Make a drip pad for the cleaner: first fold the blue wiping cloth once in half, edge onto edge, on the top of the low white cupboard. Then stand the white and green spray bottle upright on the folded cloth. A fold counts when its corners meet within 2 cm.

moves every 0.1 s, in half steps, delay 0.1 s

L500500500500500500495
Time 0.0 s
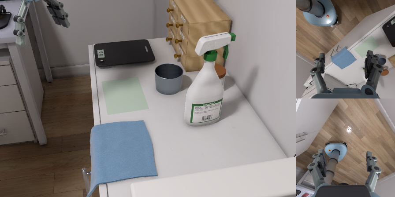C539 R395571252501600499443500417104e333542294 L435586421500600499556501583104e390518487

L511498494500504500500
L532498484500512500487
L556496473500520500500
L576496464500526500490
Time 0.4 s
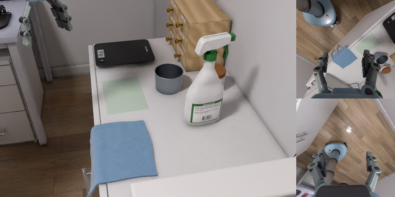C539 R395571252501600499444500417104e333542294 L440586419500600499561501579091e390522484

L588496457500528500500
L591496454501530501487
L592494453501532501500
L592494453500532500488
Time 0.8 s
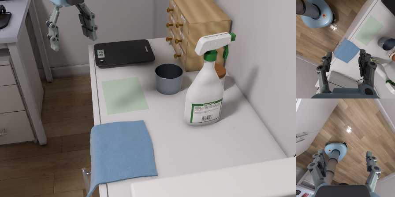C539 R395571252501600499444500417104e333542294 L460585409498600499578502562072e399538458

L592494453499532499500
L594494454500532497488
L594494454501532499500
L594494454501532499489
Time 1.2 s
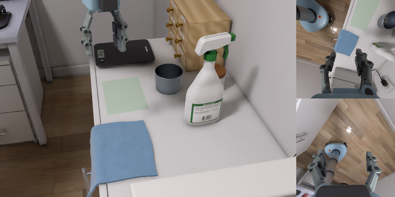C539 R395571252501600499444500417104e333542294 L477584400497600499589503544054e408539442

L588494457499532499500
L581494461500528497496
L566496469500522497500
L548496479500516497500
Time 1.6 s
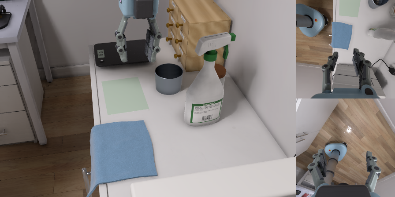C539 R395572252501600499444500417104e333542294 L496583390495600499597505522044e424528419

L528496488500510497500
hold
hold
hold
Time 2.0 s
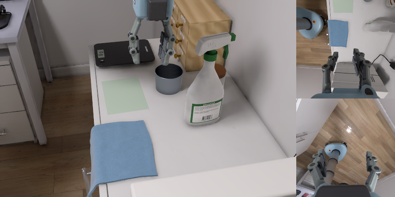C539 R395572252501600499444500417104e333542294 L500582388496600499598504518044e427525415

hold
R500502500 L500504500
R499508501e500510500 L500510500e501510499
R497518500e500522500 L500518500e501520499
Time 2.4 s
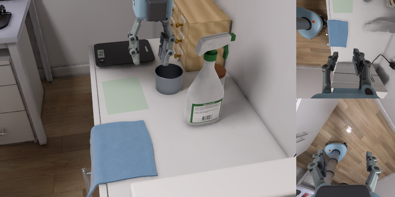C539 R395572252501600499444500417104e333542294 L500583388497600499598503518044e427526415

R497530500e500532500 L499528501e500532500
R500538500e500538500 L499538501e500538500
R500546500e499542501 L499548501e499542499
R500550500e499544501 L500552500e500542497
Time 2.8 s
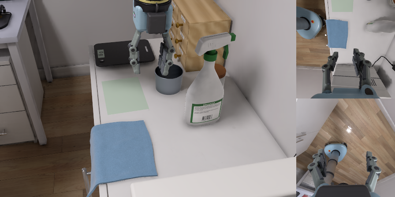C539 R395579252501600500444500417104e333548294 L500590388497600499598504518044e427531416

R499548501e499544501 L500548500e500542497
R499544501e499544501 L500542500e499542499
R500540500e500542500 L500540500e500542500
R500538500e501542499 L499538501e500542500
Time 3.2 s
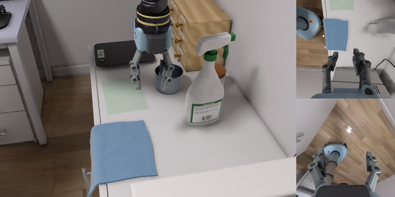C539 R395590252501600500444500417104e332559295 L500601388497600499598504518044e427542415

R500540500e500542500 L499540501e500542500
R500540500e500542500 L500540500e500542500
R499542501e500544500 L499542499e501544499
R499540501e500544500 L499540499e500544500
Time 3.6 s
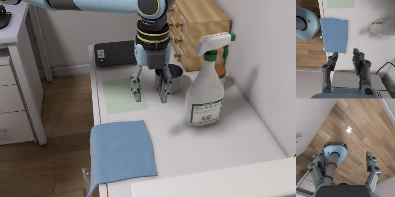C539 R395598252501600500444500417104e332566295 L500609388497600499598504518044e427549415

R497542500e500544500 L499542501e500544500
R500542500e500542500 L499540501e500542500
R500540500e500542500 L499538501e500542500
R500540500e500542500 L500538500e501542499
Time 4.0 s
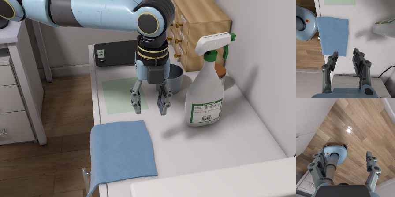C539 R395607252501600500444500417104e332575295 L500618388497600499598504518044e427558415

R499542499e500544500 L500542500e501542499
R500544500e500544500 L500542500e501544499
R500542500e500544500 L500540500e500544500
R499540501e500544500 L499538501e500544500
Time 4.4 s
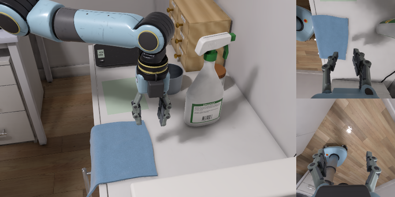C539 R395617252501600500444500417104e332586295 L500628388497600499598504518044e427570416

R499542501e500544500 L499540501e500544500
R499546501e500544500 L499542501e500544500
R499546501501500501500e500544500 L500540500e500544500
R497546500e501544499 L499538499e500544500
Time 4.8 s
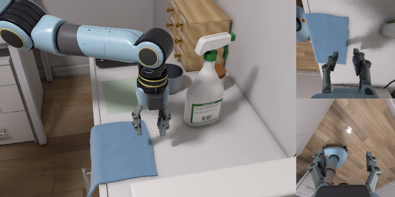C539 R395627252500600500444500417104e332595295 L500637388497600499598504518044e427579416

R497540500e501544499 L499534499e501544501
R497532500e501540499 L499526501e501542501
R499520501e503526500 L499516501e501528501
Re503510500 L500506500e500510500
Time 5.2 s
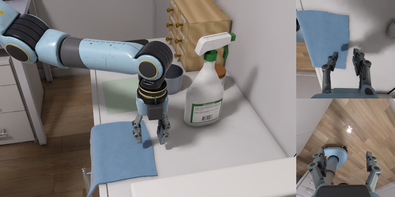C539 R395634252500600500444500417104e332603294 L500642388497600499598504518044e427587416

R499500501500500500500 L500500500
hold
hold
hold
R500500500 L500512503
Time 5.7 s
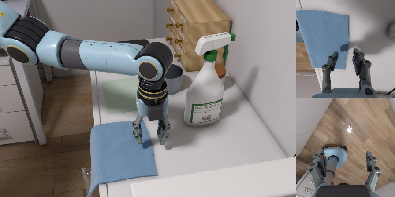C539 R395634252500600500444500417104e332603294 L500642388497600499598503518044e427587416

L500524503
L501528501
L500522500503500500500
L500512500
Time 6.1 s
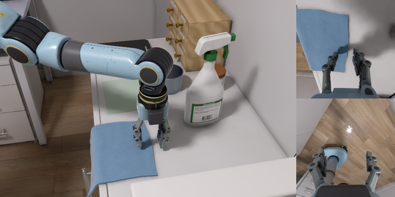C539 R395634252500600500444500417104e333603294 L500647389496600499598504518044e427587416

hold
hold
hold
L499502501
L499506501
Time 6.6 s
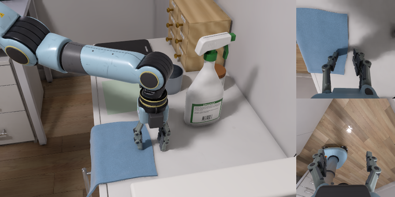C539 R395634252500600500444500417104e333603294 L501648389497600500598503518044e427587415

L499506501500500500460
L499504499499500499460
L499500499499500499460
L499500501500500500462
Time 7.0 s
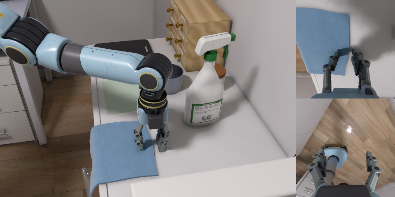C539 R395634252500600500444500417104e333603294 L500649389497600500598503518026e427587415

L501502501
L500506500
L500506500
L499508501
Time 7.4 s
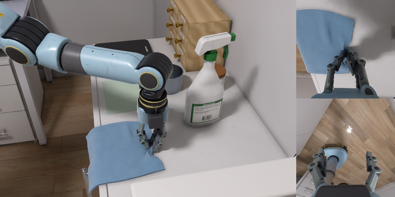C539 R395634252500600500444500417104e332603294 L500649389497600500598503518005e427587415

hold
hold
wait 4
L513498504501500496500
L527490506503500489500
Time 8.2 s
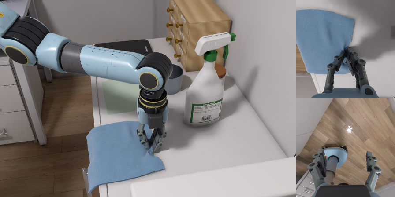C539 R395634252500600500444500417104e332603294 L501649389497600500598503518005e427587415

L540488508504500482500
L544490509504500476500
L544490509504500473500
L544492509505500474500
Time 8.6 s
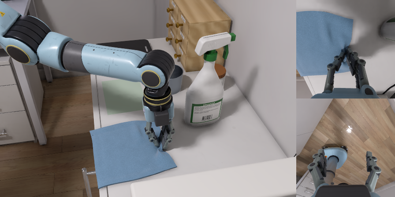C539 R395634252500600500444500417104e333603294 L509647390510599502598490518004e427587415

L536494506504500479500
L526496505502500486500
L513498504503500491500
hold
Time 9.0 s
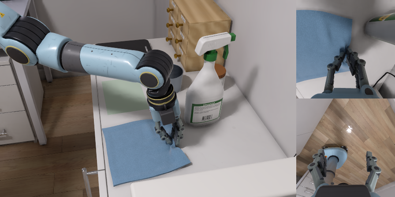C539 R395634252500600500444500417104e333603294 L516646392523597504596477518004e427587415

hold
hold
hold
hold
L487490496501494493500
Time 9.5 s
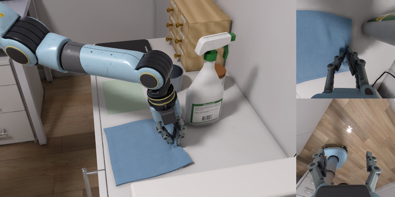C539 R395634252500600500444500417104e333603294 L516646392523597505595476518004e427587415

L474480492502490486500
L460478490505490477500
L456480488506494470500
L452484487508498466500
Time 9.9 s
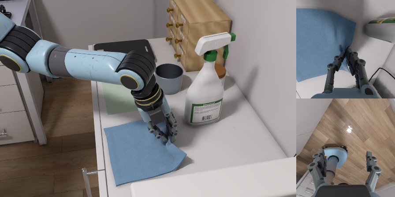C539 R395634252500600500444500417104e333603294 L509642390538592509589461522004e416598420

L453484488509500464500
L452488490511500466500
L452490490509498467500
L446494487506498473500
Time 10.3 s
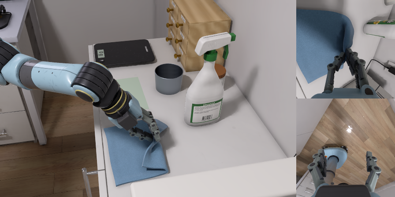C539 R395634252500600500444500417104e333603294 L500639388557581514579442520004e403606422

L440500484505500480500
L436508486505500486500
L436516486505500489500
L443524487
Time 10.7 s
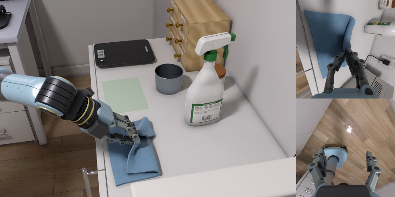C539 R395634252500600500444500417104e333603294 L486640384568572517569430518003e383614420

L450530488500500497500
L462530491
L470526494
L483514495
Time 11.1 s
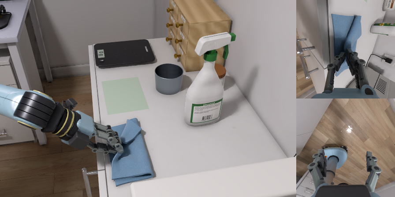C539 R395634252500600500444500417104e333603294 L478645382569571517568429518003e375616418

hold
hold
hold
hold
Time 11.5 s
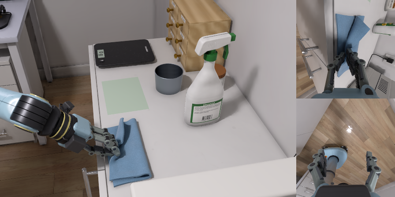C539 R395634252500600500444500417104e332603294 L477647382568571517569429518003e372616417

hold
hold
hold
hold
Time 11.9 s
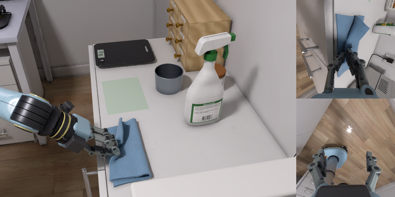C539 R395634252500600500444500417104e333603294 L477647382568571517569429518003e372616417

hold
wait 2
L504488498503498491500
L507478496504494484500
L507482493505492480500
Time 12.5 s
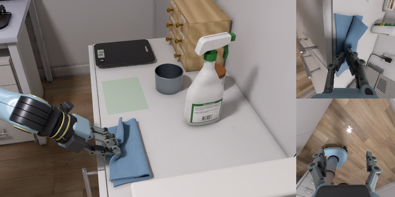C539 R395634252500600500444500417104e333603294 L478645382572567520565426518003e371616415

L505494491507492479500
L500510492507494481500
L496518493504496487500
L496514496503498491500
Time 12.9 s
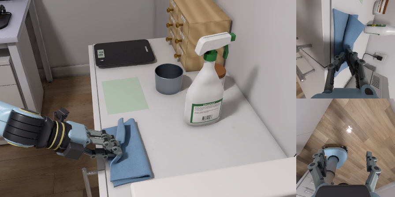C539 R395634252500600500444500417104e333603294 L478646380578557526554418518003e367616411

hold
hold
hold
hold
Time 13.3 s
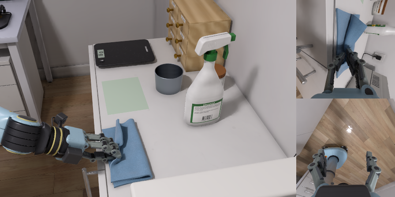C539 R395634252500600500444500417104e333603294 L478647380579556526553417517003e367616410

L500500500500500500510
hold
hold
hold
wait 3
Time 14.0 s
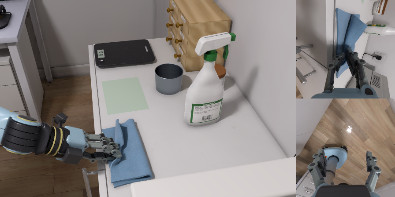C539 R395634252500600500444500417104e333603294 L478647380579556526553417517012e367616410

hold
L491494497499500501506
L477482495499502504500
L470472494497504511504
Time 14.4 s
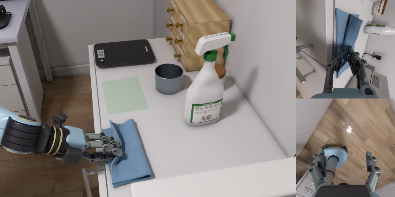C539 R395634252500600500444500417104e333603294 L477646379579556526553417518019e365616410

L473464496495506517500
L479466499493508521503
L484472499493508519500
L490482499496506513500
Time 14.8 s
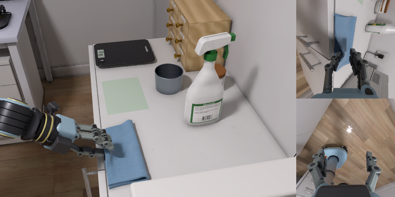C539 R395634252500600500444500417104e333603294 L471639379572566520564425517026e365616411

hold
hold
L500498500
hold
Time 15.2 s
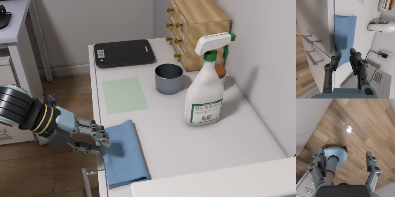C539 R395634252500600500444500417104e333603294 L470638378570569518567428517026e365616412

L504494504504500501500
L516490510511502503500
L527482515521506504505
L539476520530508504500
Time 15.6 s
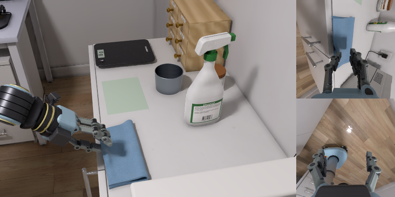C539 R395634252500600500444500417104e333603294 L472636379569569520568428514026e367616411

L543472524534508505507
L547470526536510506500
L547468526537510505503
L547468526537510505500
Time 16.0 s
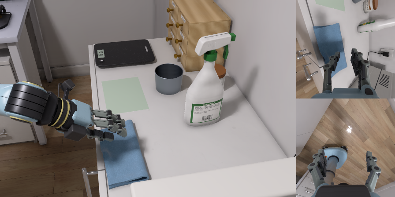C539 R395634252500600500444500417104e332603294 L482630385569565533571430489036e380614410

L549468524537510505503
L549468524537510505500
L547468526537510505503
L546468524537510505500
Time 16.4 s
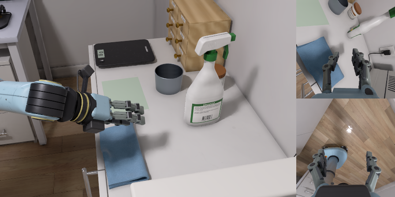C539 R395634252500600500444500417104e332603294 L492624390569557544572439466042e390611408

L546468524537510505504
L549466524537508505500
L549466524537508505500
L547468523537510505503
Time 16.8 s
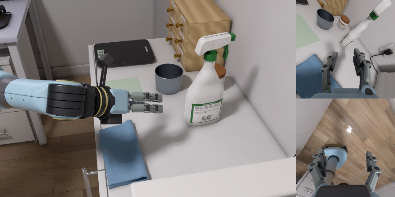C539 R395634252500600500444500417104e332603294 L503617395570546554571454447047e398608407

L546468524537512505506
L546466524537510505500
L547468523537510505503
L549468521537510505500
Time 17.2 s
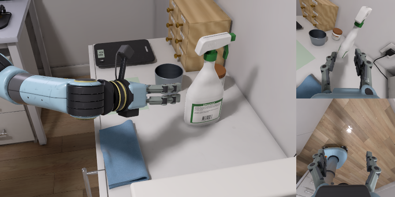C539 R395634252500600500444500417104e332603294 L513610400573533560568474432055e405604408

L546470522534510505500
L542470520531510505503
L534476516526508505500
L523482511520506502500
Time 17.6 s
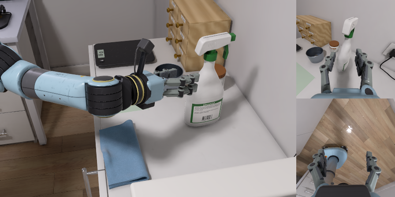C539 R395634252500600500444500417104e332603294 L523604405576521562564494423059e411601409

L513490507511504500500
hold
hold
hold
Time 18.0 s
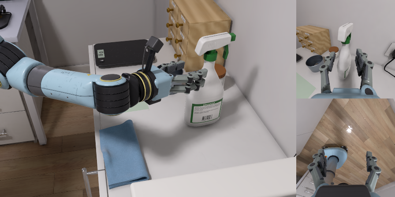C539 R395634252500600500444500417104e333603294 L525603406577517561562500422059e411600410

hold
L513502512500500500497
L527504526500500500496
L536504535
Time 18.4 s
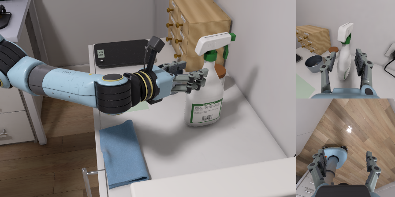C539 R395634252500600500444500417104e333603294 L528603408577517561562500422055e413599411

L535506533
L532506530
L532506528
L529506525
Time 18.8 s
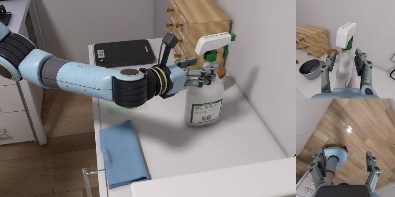C539 R395634252500600500444500417104e332603294 L534605414577517562562500422055e417596413

L523504519499500501487
L513498510
L504490504500502500480
L499488501
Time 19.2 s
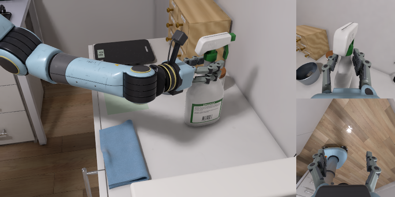C539 R395634252500600500444500417104e332603294 L539605417577518561562500422033e421593414

L499488501
L499490501
hold
hold
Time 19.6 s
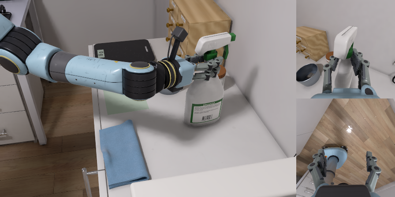C539 R395634252500600500444500417104e333603294 L539603418577517561562500421034e421593415

L499500499500500500466
hold
hold
L499500501
hold
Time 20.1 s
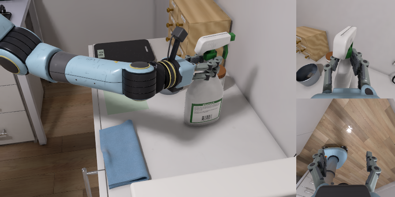C539 R395634252500600500444500417104e333603294 L539603417577517561562500421029e421593414

hold
L499496501
L499482501
L499466501
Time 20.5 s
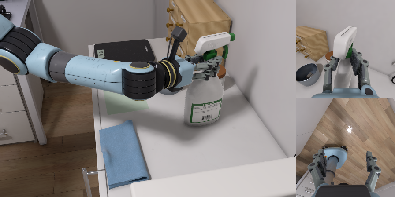C539 R395634252500600500444500417104e332603294 L539603417578518561562499421029e421593415

L500454500
L499458499
L497472497
L499484499
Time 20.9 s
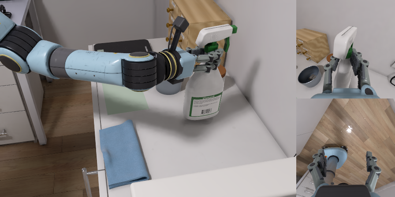C539 R395634252500600500444500417104e333603294 L539597418577518561562500421029e422593415

hold
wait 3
L497494500
L496492502
hold
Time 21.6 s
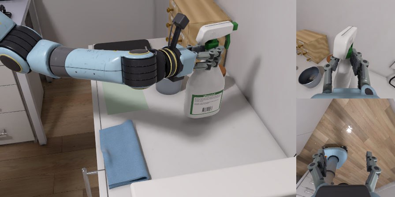C539 R395634252500600500444500417104e333603294 L539596417577518561562500421029e422593416

L497494500
hold
hold
L484494490501508499500
L471494481501516499500
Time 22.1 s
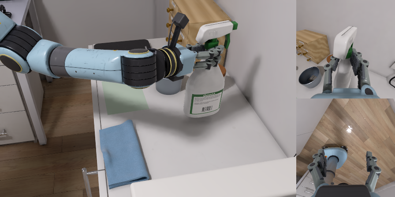C539 R395634252500600500444500417104e333603294 L539596418577518561562500421029e422593416

L458494474501526499500
L451490470501532499500
L445492467501536499500
L443492465501538499500
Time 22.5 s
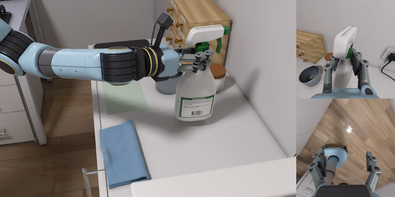C539 R395634252500600500444500417104e333603294 L530595411588518544544500410029e410602427

L441492463501538499500
L441492463501538496500
L443492462501538496500
L443494462501538499500
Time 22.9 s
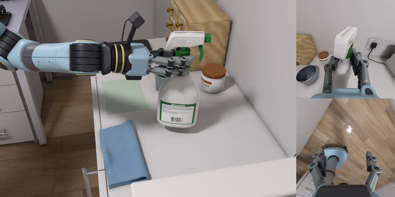C539 R395634252500600500444500417104e333603294 L518595404597518518518500402029e399605442

L441492463501538499500
L440492462501538499500
L440492462501538499500
L440492462501540499500
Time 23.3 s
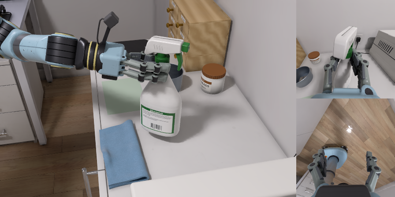C539 R395634252500600500444500417104e333603294 L507594397598518495495500400029e394604453

L440494462500540500500
L440494462500538500500
L438494460501538499500
L438494463501538499500
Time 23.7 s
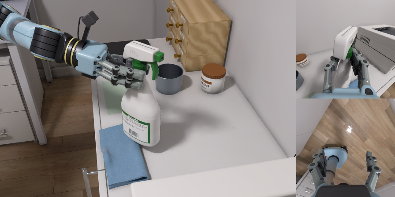C539 R395634252500600500444500417104e333603294 L495594389593518469468500405029e390597468

L447500469500532500500
L460508475500526500500
L477522486
L490532496501506499500
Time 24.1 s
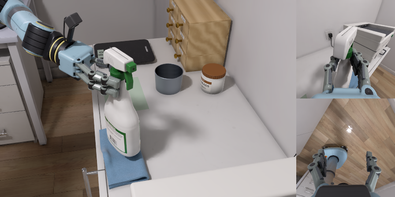C539 R395634252500600500444500417104e333603294 L483595382583518447446500416029e388590477

L496532499
L497522500
L497510500
L499504501499500501500
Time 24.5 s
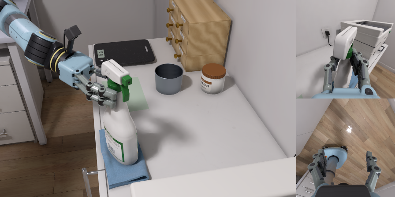C539 R395634252500600500444500417104e333603294 L483601382582517446445501416029e385593475

L499502501
hold
L499504501499500501510
L500504500499500501509
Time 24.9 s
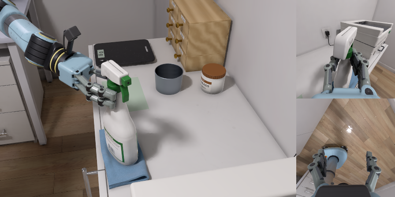C539 R395634252500600500444500417104e332603294 L483601382582517446445501416029e385593475

L500506500499500501524
L500510500
L496514504500500500518
L479508513
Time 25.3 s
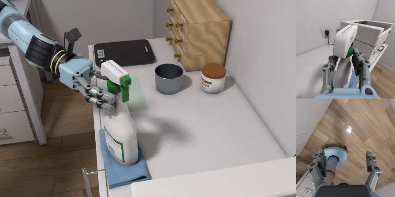C539 R395634252500600500444500417104e332603294 L483603382582517446445500416044e384594474

L460498525
L444490535
L437486540500500500513
L433482536
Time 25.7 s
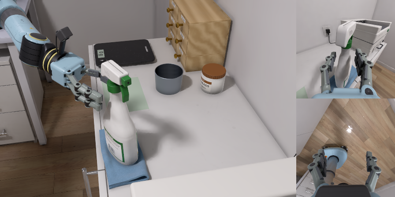C539 R395634252500600500444500417104e333603294 L474603388582517446445500416058e383580487

L433478530500500500513
L444478524
L459484517
L479490508
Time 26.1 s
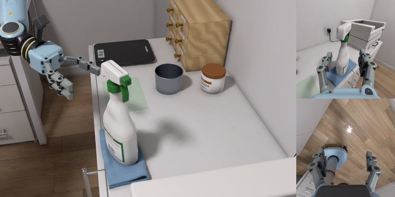C539 R395634252500600500443500417104e332603294 L461599394582518446445500417075e394556496

hold
hold
hold
L499500501
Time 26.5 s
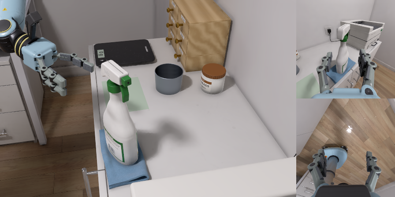C539 R395634252500600500444500417104e333603294 L459599395582518446445501416075e395555496

hold
hold
hold
hold
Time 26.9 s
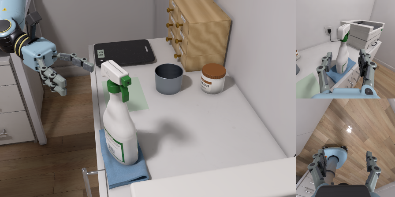C539 R395634252500600500444500417104e333603294 L459599395582518446445501416075e395555496

hold
hold
hold
hold
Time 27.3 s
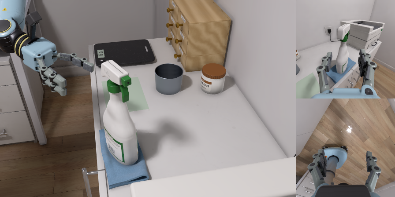C539 R395634252500600500444500417104e333603294 L459599395582518446445501416075e395555496

hold
hold
hold
hold
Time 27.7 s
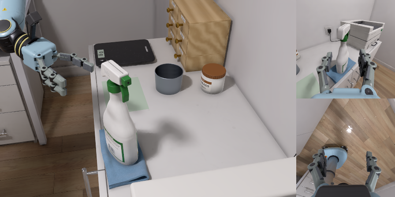C539 R395634252500600500444500417104e333603294 L459599395582518446445501416075e395555496

done
